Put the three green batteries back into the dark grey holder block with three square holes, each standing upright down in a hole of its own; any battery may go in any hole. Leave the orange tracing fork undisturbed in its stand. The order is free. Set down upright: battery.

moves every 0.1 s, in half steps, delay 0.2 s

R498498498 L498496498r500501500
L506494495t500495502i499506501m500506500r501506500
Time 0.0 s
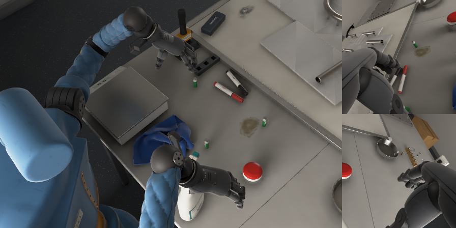C555 R504734350500600500600500491096t517487622i529606624m506607625r482607621e458693276 L479741464500600500400500509096t517513622i529394623m506393625r482393621e407745497

L521490490500498500500t500489502i499511501m500512500r501512500
L540492482i499512501m500512500r501512500
L560500474500496500500t500489500i499512500m500512500r501512500
L573514469500494498500t500490500i499512500m500512500r501512500
L579526468500492498500t500490500i499511500m500512500r501512500
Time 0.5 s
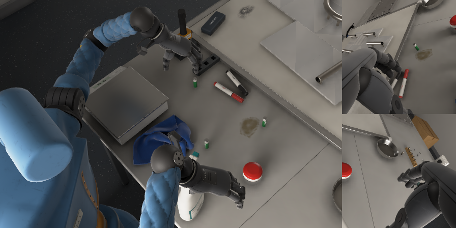C555 R504734350500600500600500491096t517487622i529606624m506607625r482607621e458693276 L486740462499600500400499508080t517502624i528406625m506405625r483406621e409738499

L581532468500490498500t500489500i499510500m500511500r501510500
L581536468500490498500t500490500i500505500m500505500r500505500e547372469
L581540468500490496500t500501500i500501500m500501500r500503500e566402457
L581542468500490496500t500491499i499507499m500504499e578426450
L579542466500490498500t500499500i500501500m500502500
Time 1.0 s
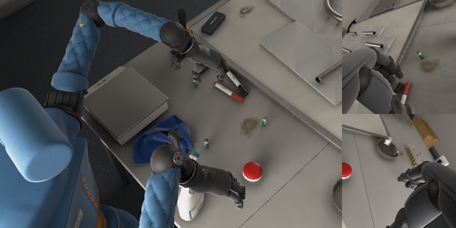C555 R504734350500600500600500491096t517487622i529606624m506607625r482607621e458693276 L509748454499600501400499500050t517487624i526421625m506420625r484420621e416705496

L579544466498490498500i500501500m500501500
L577548466498490496500t500501500i500497500
L577548466500490496500i500499500
L577548468500490498500
L575550468500492498500
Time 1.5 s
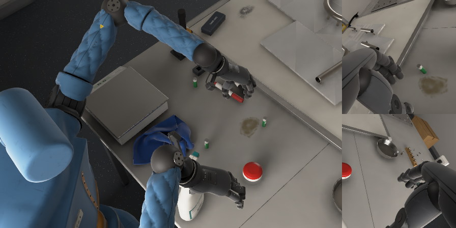C555 R504734350500600500600500491096t517487622i529606624m506607625r482607621e458693276 L531762445499600500400499490046t517485624i526423625m506422624r485421621e438691481

L569548469500494498500
L560544472500494498500
L544536480
L527528487
L512516495
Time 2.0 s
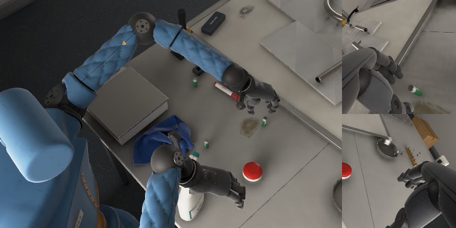C555 R504734350500600500600500491096t517487622i529606624m506607625r482607621e458693276 L550775438499600500401499483046t517485624i526422625m506422624r485421621e458696464

L502504498
L498496498500500498500
hold
hold
hold
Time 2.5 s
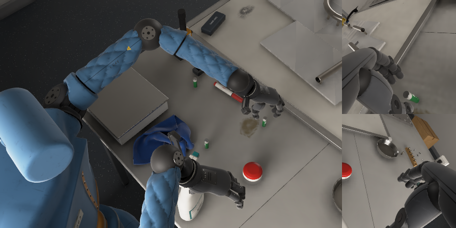C555 R504734350500600500600500491096t517487622i529606624m506607625r482607621e458693276 L553778437500600500401500483046t517485624i526422625m506422624r485421621e462699461

hold
L494494497
hold
L496494498
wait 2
L498508500t500495500i500505500m500505500r500505500
L498520500t500489500i499510500m500510500r501511500
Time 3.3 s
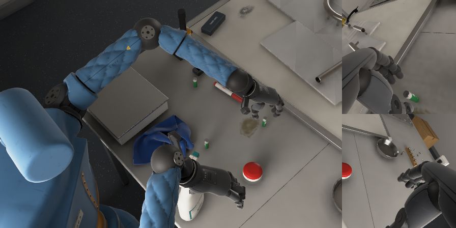C555 R504734350500600500600500491096t517487622i529606624m506607625r482607621e458693276 L553778437500600500401500483046t517485624i526422625m506422624r485421621e461698461

L496528500t500497500i500501500m500501500r501506500
L496530498t500492498i500504499m500502499r500505500
L498524498t500498500i500504500m500504500r500503500
L498516498t500499500i500502500m500501500
L496510498t500496500i500503500m500501500r500503500
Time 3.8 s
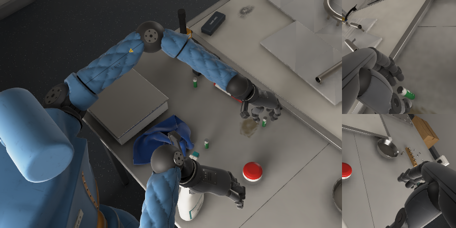C555 R504734350500600500600500491096t517487622i529606624m506607625r482607621e458693276 L553785438500600500401500483031t517476623i526429624m506427624r485430621e463701461

Lt500497500i500503500m500503500r500505500
L498498498t500497500i500504500r500505500
Lt500497500i500504500m500504500r500506500
Li500505500m500505500r500506500
Lt500497500i500504500r500506500
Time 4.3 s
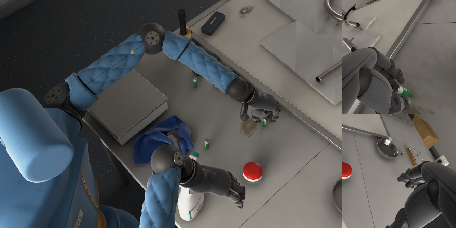C555 R504734350500600500600500491096t517487622i529606624m506607625r482607621e458693276 L553787438500600500401500483023t517472623i525434625m506432624r486437621e463703460

Lt500497500i500505500m500504500r501506500
Lt500497500i500505500m500505500r501506500
Lt500497500i500505500r500505500
L496494498t500497500i500505500m500505500
L496478498t500496500i500505500m500505500
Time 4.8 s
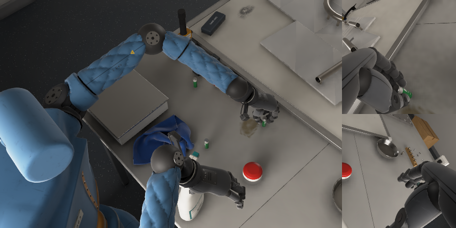C555 R504734350500600500600500491096t517487622i529606624m506607625r482607621e458693276 L553787437500600500401500483011t517468623i525441625m506439624r487446621e464703460

L498460500t500501500i499505500m500505500
L498454498t500495499i500503499m500501499
L496462496t501488496i500504497m500501498
L496476498t502482494i500506497m500502498
Lt502485495m500504498
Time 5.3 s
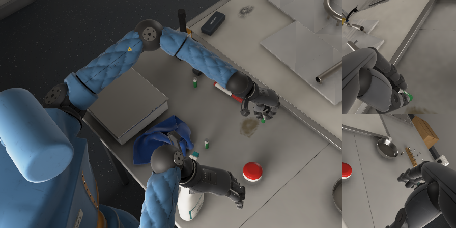C555 R504734350500600500600500491096t517487622i529606624m506607625r482607621e458693276 L553780438500600500401500483007t517467624i524446625m506443625r487448621e462700461

Li499508497m500507497r500501500
L498496498
Lt501491497i500506498
Lt501493498i500504499m500506498
L490492505500498500500
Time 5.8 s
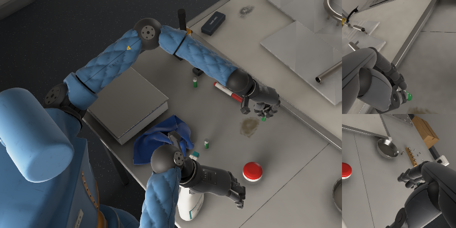C555 R504734350500600500600500491096t517487622i529606624m506607625r482607621e458693276 L553779438500600500401500483003t517463622i524447624m506441625r487449621e461699461

L481484516500494500500
L467474533502490498500
L449470549502484498500
L436472563502476500500
L430476569502470500500t502490497i500505498m500507497r500501500
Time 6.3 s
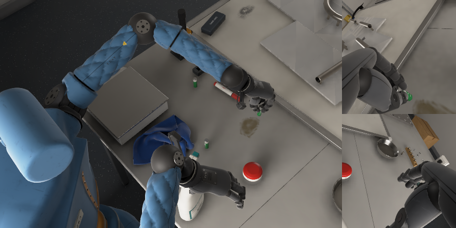C555 R504734350500600500600500491096t517487622i529606624m506607625r482607621e458693276 L548775443501600501403501478004t517464623i524447624m506441625r487449621e458696465

L429478571504466500500t502489497
L430482569504464500500t502487496i500506498
L434486567504464500500t502486496m500508497
L436490567504464500500i499507498
L436492567504464500500i499507497m500508496e455516537
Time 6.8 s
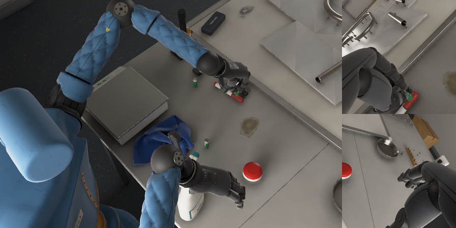C555 R504734350500600500600500491096t517487622i529606624m506607625r482607621e458693276 L530770462502600503414503450003t517464623i524447624m506441625r487450621e442691478

L436494569504464500500e455522537
L437498573504464500500e455520533
L435500577504464500500
L436506581504464500500
L438512584502468500500
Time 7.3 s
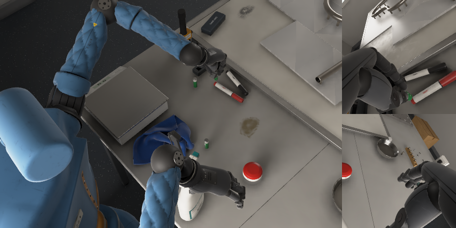C555 R504734350500600500600500491096t517487622i529606624m506607625r482607621e458693276 L515769479502600506432506426003t517464623i524448624m506441625r487450621e428696489

L448522583502472500500
L461530578504478500500e474542517
L476534559504486500500
L485530532
L491520513
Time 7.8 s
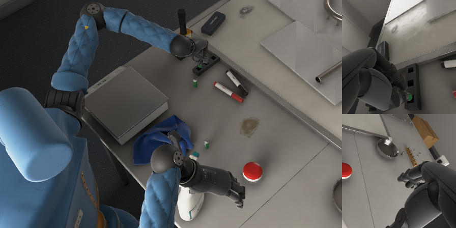C555 R504734350500600500600500491096t517487622i529606624m506607625r482607621e458693276 L500776503502600508456508410003t517464623i524448624m506441625r487450621e414709497

L494506503
hold
hold
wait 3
L494494501i500505498m500509496
hold
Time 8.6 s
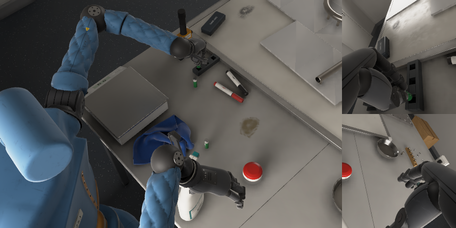C555 R504734350500600500600500491096t517487622i529606624m506607625r482607621e458693276 L500780506501600509457509410003t517464623i524448624m506441625r487450621e414712498

hold
L496498496
L496502496
L496504496
L496502498
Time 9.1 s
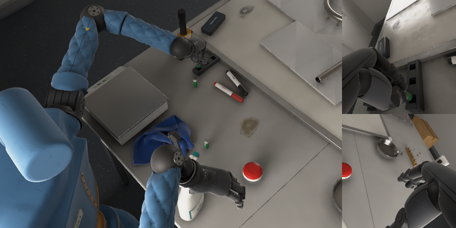C555 R504734350500600500600500491096t517487622i529606624m506607625r482607621e458693276 L500780505501600509457509410003t517464623i524448624m506441625r487450621e414712498

L494502499
L494504501
L494506501
L496506498
L496502498
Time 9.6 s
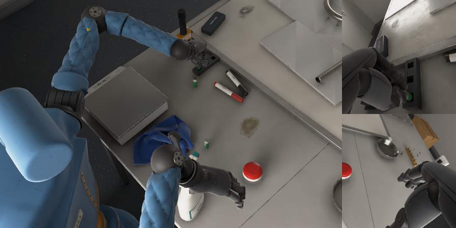C555 R504734350500600500600500491096t517487622i529606624m506607625r482607621e458693276 L500783505501600509457509410003t517464623i524448624m506441625r487450621e414713498

hold
hold
L494502501
L494508501t501490497i500504499m500507497
L494506499t500497499i500501500m500503499
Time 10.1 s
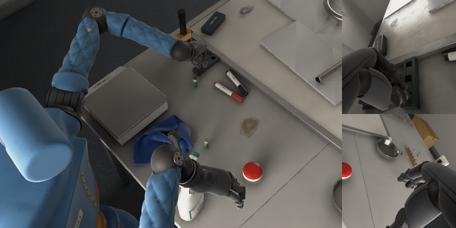C555 R504734350500600500600500491096t517487622i529606624m506607625r482607621e458693276 L500784505501600509457509410003t517464623i524448624m506441625r487450621e415714498

L496500498t500501500i500499500m500499500r500499500
Lt500501500m500499500r500498500
L496490500t500501500i500498500m500498500r500497500
L494478499t500502500i500497500m500498500r500497500
L494464497
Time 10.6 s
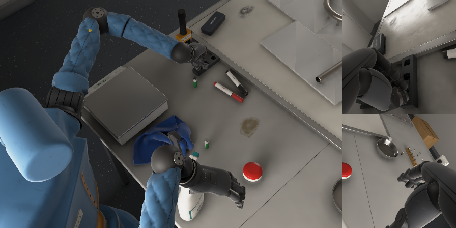C555 R504734350500600500600500491096t517487622i529606624m506607625r482607621e458693276 L500786505501600509457509410006t517466623i524446624m506439625r487449621e415714498

L491448489498496500500t500507500i501490500m500494499r499492500
L488438475496492500500t500512500i501485500m500489499r498480500
L479448452492484501500t500516500i502481500m500485499r498477500
L473468434490480501500i501486500m500489500
L475496434490482501500
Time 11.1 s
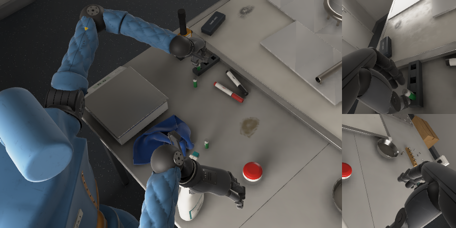C555 R504734350500600500600500491096t517487622i529606624m506607625r482607621e458693276 L499775501501600507461507408027t517475624i525433624m506430624r486434621e413712498

L481518446492486501500
L487526465496492500500
L492522483
L495510494
hold
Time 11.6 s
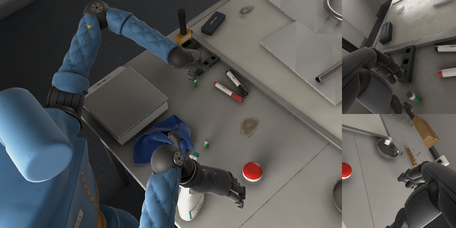C555 R504734350500600500600500491096t517487622i529606624m506607625r482607621e458693276 L494777487500600500474501404046t517484623i526423624m506422625r485422621e418707496

hold
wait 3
L498496500
hold
hold
hold
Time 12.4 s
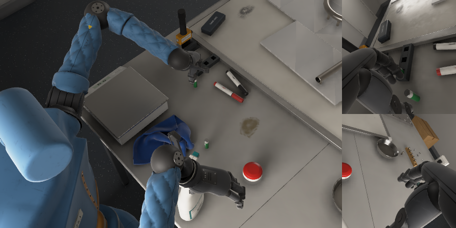C555 R504734350500600500600500491096t517487622i529606624m506607625r482607621e458693276 L494778487500600500474500404046t517484623i526423624m506422625r485422621e419707496

L498508500t500494500i500505500m500506500r500505500
L498520500i499510500m500511500
L498526500i500504500m500505500r500505500
L498526500t500496500i500504500m500505500r500506500
L498522500t500497500i500503500r500505500
L498516498t500496500i500504500m500505500r501506500
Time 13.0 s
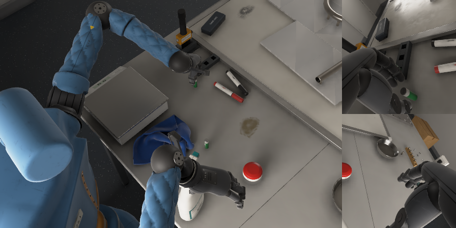C555 R504734350500600500600500491096t517487622i529606624m506607625r482607621e458693276 L494783487500600500474500404033t517479623i526430624m506430625r485427621e420707495

L498508498t500496500i500504500m500505500r501506500
L498502498t500496500i500504500m500505500r501506500
Lt500496500i500504500m500505500r501506500
Lt500496500i500504500m500505500r501506500
L496496500t500496500i500504500m500505500r501506500
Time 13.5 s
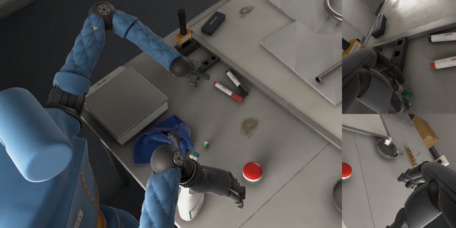C555 R504734350500600500600500491096t517487622i529606624m506607625r482607621e458693276 L495788487500600500473500404022t517474624i525434624m506436625r486436621e423707495

Lt500495500i500504500m500505500r501506500
Lt500495500i500505500m500505500r501506500
Lt500495500i500505500m500506500r500505499
Lt500497500i500505500m500506500
L498494498t500496499i500502499m500501499
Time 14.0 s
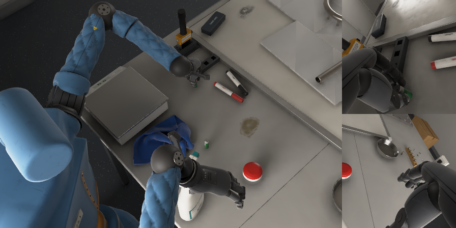C555 R504734350500600500600500491096t517487622i529606624m506607625r482607621e458693276 L495788487500600500473500404009t517468624i525441625m506443625r487445622e422707495

L496478498t501489497i500504498m500501498
L496460498t502483494i500506497m500503497
L496456498i499508497
L498462500t502485495i499510497m500507497r500502500
L498476500
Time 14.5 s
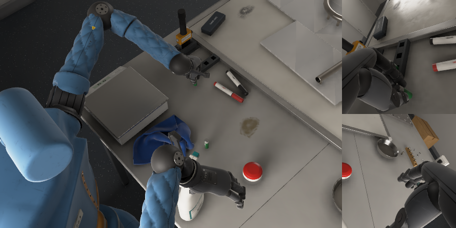C555 R504734350500600500600500491096t517487622i529606624m506607625r482607621e458693276 L494784487500600500473500404005t517465623i525442625m506444625r487448621e421707495

hold
hold
hold
L501482508
L506470520502496500500
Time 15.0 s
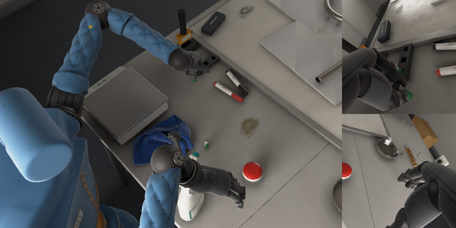C555 R504734350500600500600500491096t517487622i529606624m506607625r482607621e458693276 L495779487500600500474500404004t517464623i524442625m506445625r487450621e419707496

L516466539502492498500
L526466556504492496500
L531478571504490496500
L534496579506488495500
L531516569506490495500
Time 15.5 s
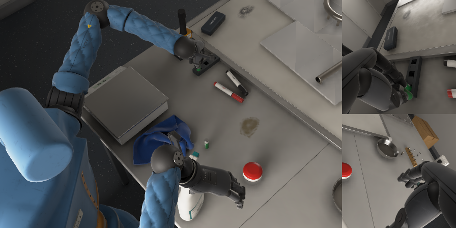C555 R504734350500600500600500491096t517487622i529606624m506607625r482607621e458693276 L500772498502600502479502402004t517464623i524442625m506445625r487450621e419705495

L523530552504494496500
L511532529502496498500
L503524510
L498512500
hold
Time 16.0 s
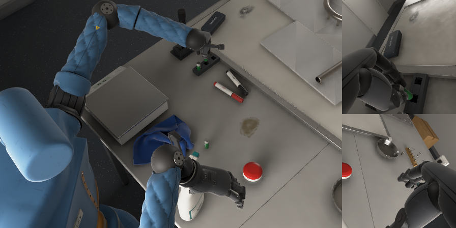C555 R504734350500600500600500491096t517487622i529606624m506607625r482607621e458693276 L506779512504600504486505401004t517464623i524442625m506445625r487450621e426705493

hold
hold
L496502498
L496508498
L498510498
L498506498
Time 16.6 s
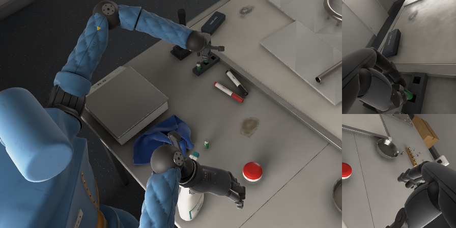C555 R504734350500600500600500491096t517487622i529606624m506607625r482607621e458693276 L506781512504600505486505401004t517464623i524442625m506445625r487450621e427705493

L496506498
L496506498
L498504498
hold
hold
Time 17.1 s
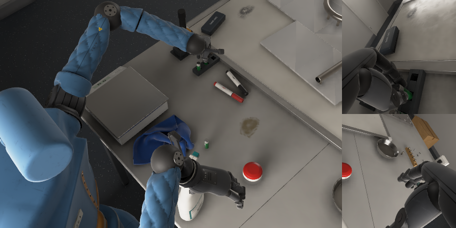C555 R504734350500600500600500491096t517487622i529606624m506607625r482607621e458693276 L506784512504600505486505401004t517464623i524442625m506445625r487450621e428706492

hold
L496502498
L496508498t501490497i499508497m500504498
L498506500t500497499i500503499m500501499
L498500500t500501500i500499500m500499500r500499500
L498496498t500501500i500498500m500499500r500498500
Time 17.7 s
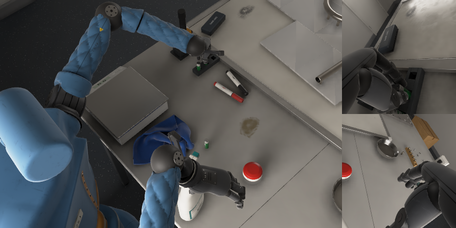C555 R504734350500600500600500491096t517487622i529606624m506607625r482607621e458693276 L506786512504600505486505401004t517464623i524442625m506445625r487450621e428706492

L496490496t500501500i500498500m500498500r500497500
L496476498t500502500i500498500m500498500r500497500
L497462494500502500500i500498500m500498500
L495452470500506500500t500507500i501493500m500490500r499489500
L492452442500510500500t500512500i501489500m500486500r499484500
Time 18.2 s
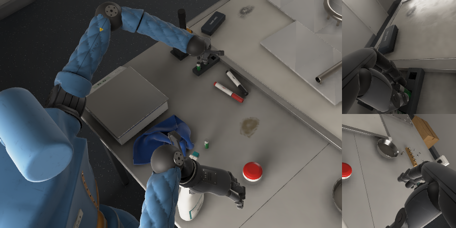C555 R504734350500600500600500491096t517487622i529606624m506607625r482607621e458693276 L506785512504600505486505401010t517467623i525439625m506442625r487447620e428706492

L492462420500518502500t500517500i501485500m500485500r498480501
L493472406500524502500t500511500m500488500
L490480400498528502500r499490500
L490484400498530502500
L492486400498532502500
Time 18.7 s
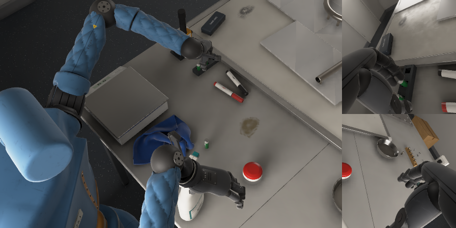C555 R504734350500600500600500491096t517487622i529606624m506607625r482607621e458693276 L506775496504600504473505404042t517483624i526424625m506425625r485427621e425702493

L492488402498534502500
L491492404498534502500
L491494406498534502500
L493496404498534502500
L492496402498534502500
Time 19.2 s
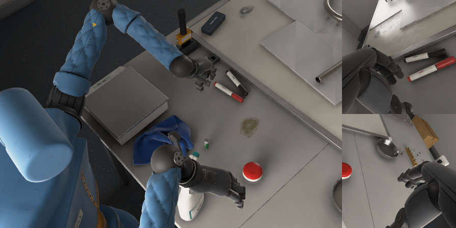C555 R504734350500600500600500491096t517487622i529606624m506607625r482607621e458693276 L504772469503600502445504417046t517484624i526422625m506422625r485422621e427697490

L492498400498534502500
L490502400498532502500
L490506400498530502500
L492508400498526502500
L493512408498522502500
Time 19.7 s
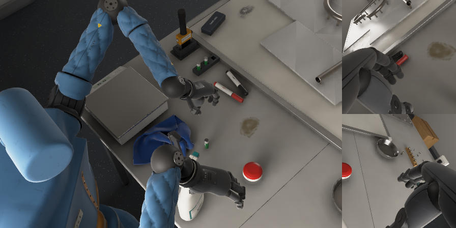C555 R504734350500600500600500491096t517487622i529606624m506607625r482607621e458693276 L502773442501600501421502438046t517484624i526422625m506422625r485422621e437690481

L492516422498516500500e550502455
L495518446498508500500e540520474
L497516470e528520483
L497508488e515512490
L498500496500500498500
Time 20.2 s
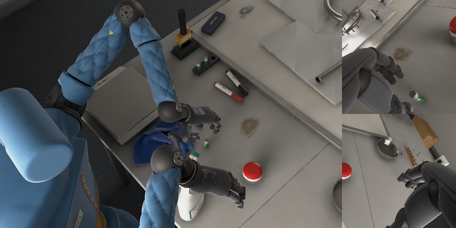C555 R504734350500600500600500491096t517487622i529606624m506607625r482607621e458693276 L501777420500600500412500453046t517484624i526422625m506422625r485422621e450688469

hold
hold
hold
L498496498
hold
hold
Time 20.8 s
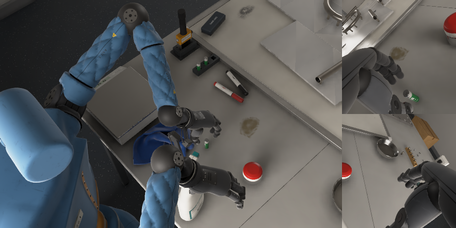C555 R504734350500600500600500491096t517487622i529606624m506607625r482607621e458693276 L501779418500600500412500453046t517484624i526422625m506422625r485422621e451690468

hold
L500508498t500494500i499506500m500506500r500505500
L500518498r501511500
L498526500i499506500m500506500r501507500
L498528500t500496500i499506500m500506500r500505500
L498524500t500496500r500502500
L498516498i499506499m500506499r500505500
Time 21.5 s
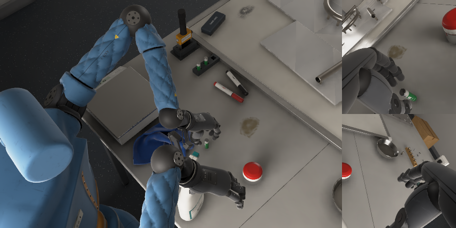C555 R504734350500600500600500491096t517487622i529606624m506607625r482607621e458693276 L501783418500600500412500453035t517479624i526428625m506428625r485430621e453691468

L498510498t500496500i499507499m500506499r500505500
Lt500496500i499506500m500505500r500505500
L498498500t500496500i500504500m500504500r500505500
Lt500496500i500505500m500504500r500505500
Lt500495500i499506500m500505500r500505500
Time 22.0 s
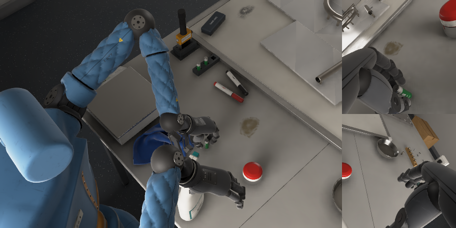C555 R504734350500600500600500491096t517487622i529606624m506607625r482607621e458693276 L501787418500600500411500454020t517474624i525437625m506437624r486436621e455694467

Lt500495500m500505500r500505500
Lt500495500i499506500m500505500r500505500
Lt500497500i499506500m500505500r500505500
Lt500496499i500503499m500501500r501506500
L498496498t501489496i500505497m500502498
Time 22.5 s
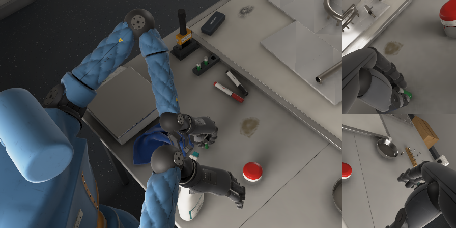C555 R504734350500600500600500491096t517487622i529606624m506607625r482607621e458693276 L501787418500600500411500453008t517468624i524444625m506443625r487443621e455694467

L498480498t502483494i500507496m500503497e495506511
L498462498t502489497i500505498m500503498e486506521
L496456500t501492498m500505498e485498514
L498462498e489490507
L498476498
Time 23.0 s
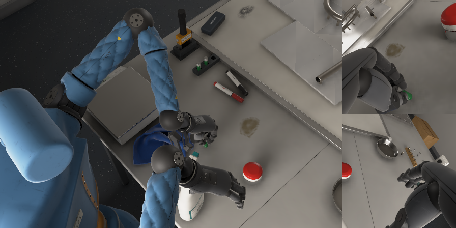C555 R504734350500600500600500491096t517487622i529606624m506607625r482607621e458693276 L501784418500600500412500453004t517465623i524446624m506442625r487449621e454695469

hold
hold
hold
L499486512500498500500
L503474530500494500500
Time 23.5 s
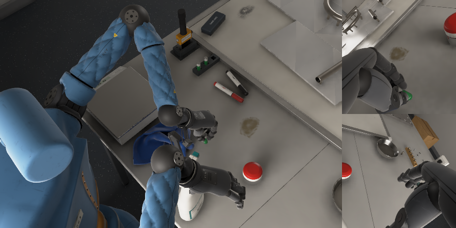C555 R504734350500600500600500491096t517487622i529606624m506607625r482607621e458693276 L501779418500600500412500453005t517465623i524446625m506442625r487449621e451693471

L505468554500488500500
L509466573502484500500
L511470587502480502500
L513478595502474502500
L514484599502470500500t501491497m500505497
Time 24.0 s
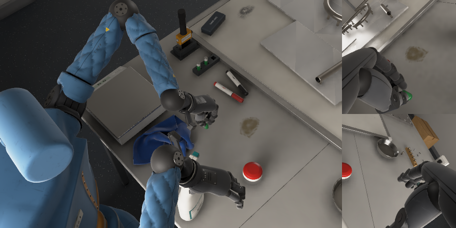C555 R504734350500600500600500491096t517487622i529606624m506607625r482607621e458693276 L503772432500600500417500445005t517465623i524446625m506442625r487449621e443693478

L514486599502470500500t501492497
L512490599502468500500
L512494599502466500500t501490497i500505498e484524518
L512496599502466502500t501491498i500504498
L512500599502466502500t501492498m500505498
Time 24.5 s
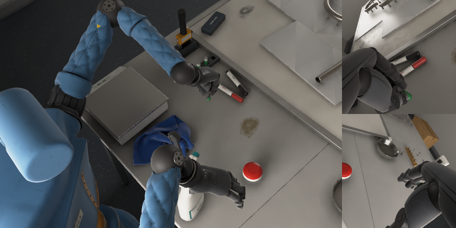C555 R504734350500600500600500491096t517487622i529606624m506607625r482607621e458693276 L507769460499600501436500423005t517465623i524446624m506442624r487449621e432698488

L514500599502466500500t502490497
L514502601504468500500t502489497i500506498m500506498
L512506599504470500500t502487496m500507497
L512510597502472500500
L514512597502474500500i499508497m500508497r500501500
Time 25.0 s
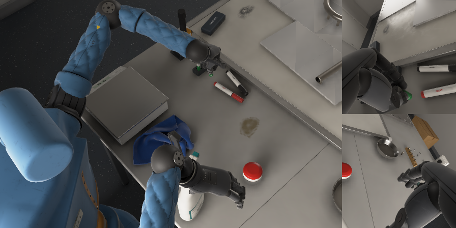C555 R504734350500600500600500491096t517487622i529606624m506607625r482607621e458693276 L511771488497600501463500407004t517465623i524446624m506442625r487449621e430702490

L512514597502476500500
L511516587502482500500
L509520573502488500500
L506522546
L502522518
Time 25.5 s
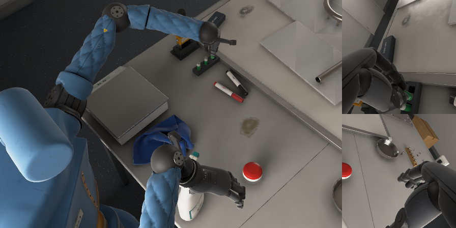C555 R504734350500600500600500491096t517487622i529606624m506607625r482607621e458693276 L514776514496600501484500401004t517465623i524447624m506443625r487450621e434705489

L498512502502500498500t501489497i500506498
Lt501492498i500504499m500507497
L498496498
Lt501491497m500506497
hold
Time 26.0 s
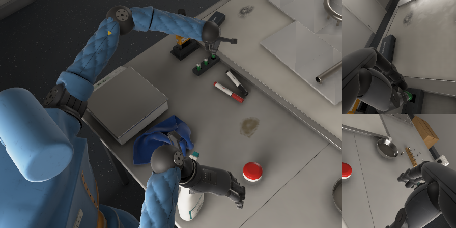C555 R504734350500600500600500491096t517487622i529606624m506607625r482607621e458693276 L515780519497600501485501401004t517466623i524447625m506443625r487450621e437707488

L498502498
L498506498
L496508498
L496506498
L496506498
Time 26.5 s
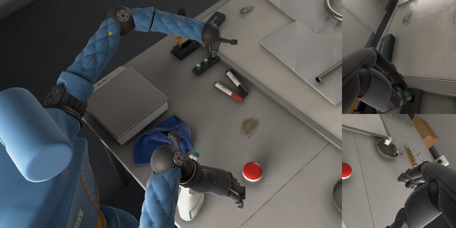C555 R504734350500600500600500491096t517487622i529606624m506607625r482607621e458693276 L515782519497600502485501401004t517466623i524447625m506443625r487450621e438707488

L498506498
hold
L498498498
hold
hold
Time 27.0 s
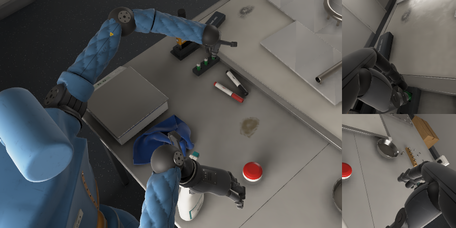C555 R504734350500600500600500491096t517487622i529606624m506607625r482607621e458693276 L515784519497600502485501401004t517466623i524447625m506443625r487450621e438708487

L498502496
L498508496t500493498i500503499m500505498
L496506498t500498499i500501499m500502499
L496500498t500501500i500499500m500499500r500499500
Lt500501500i500498500r500498500
L498492498t500501500i500498500m500498500r500497500
L498480498t500502500i500497500m500498500r500497500
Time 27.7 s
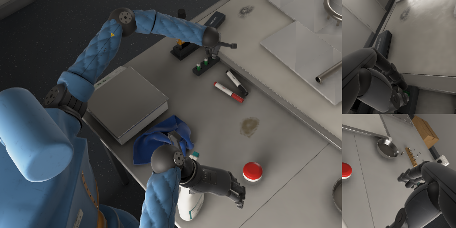C555 R504734350500600500600500491096t517487622i529606624m506607625r482607621e458693276 L515786519497600502485501401006t517467623i524446624m506442625r487450621e439709487

L498464498m500498500
L496446498t500507500i501489500m500492500r499489500
L492432497t500512500i501484500m500487499r498483500
L485424487t500517500i502481500m500485499r498481500
L476422480t500518500i502482500m500483500r498481500
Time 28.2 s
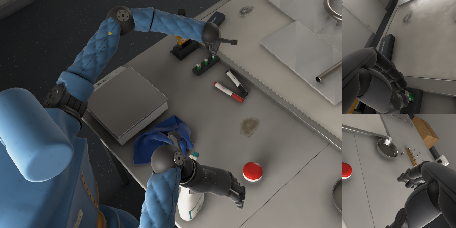C555 R504734350500600500600500491096t517487622i529606624m506607625r482607621e458693276 L515780519497600502485501401015t516470623i525441625m506438625r487445621e437707488

L469430475t500518500i502483500m500482500r498480500e469492513
L469444475t500515500i501485500m500484500r498482500
L476462480t500508500r499488500
L483474488m500496500
L489486493
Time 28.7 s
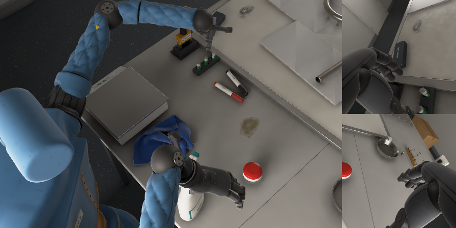C555 R504734350500600500600500491096t517487622i529606624m506607625r482607621e458694276 L510762514497600502485501401068t516496624i527412625m506411624r484413621e428703492

hold
hold
L496496498
hold
hold
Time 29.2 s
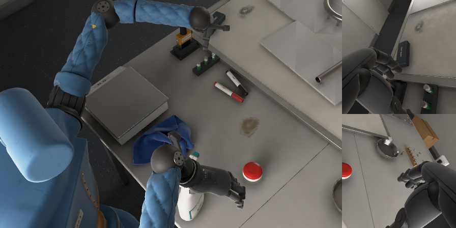C555 R504734350500600500600500491096t517487622i529606624m506607625r482607621e458693276 L508759513497600502485501401075t516499624i528408625m506407624r483408621e426703492

hold
hold
hold
hold
hold
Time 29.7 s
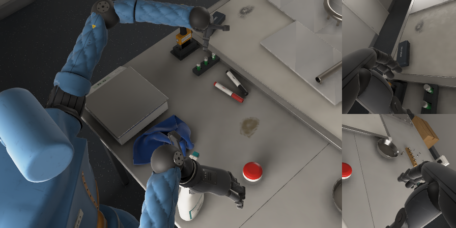C555 R504734350500600500600500491096t517487622i529606624m506607625r482607621e458693276 L508759513497600502485501401075t516499624i528408625m506407624r483408621e426703492

done
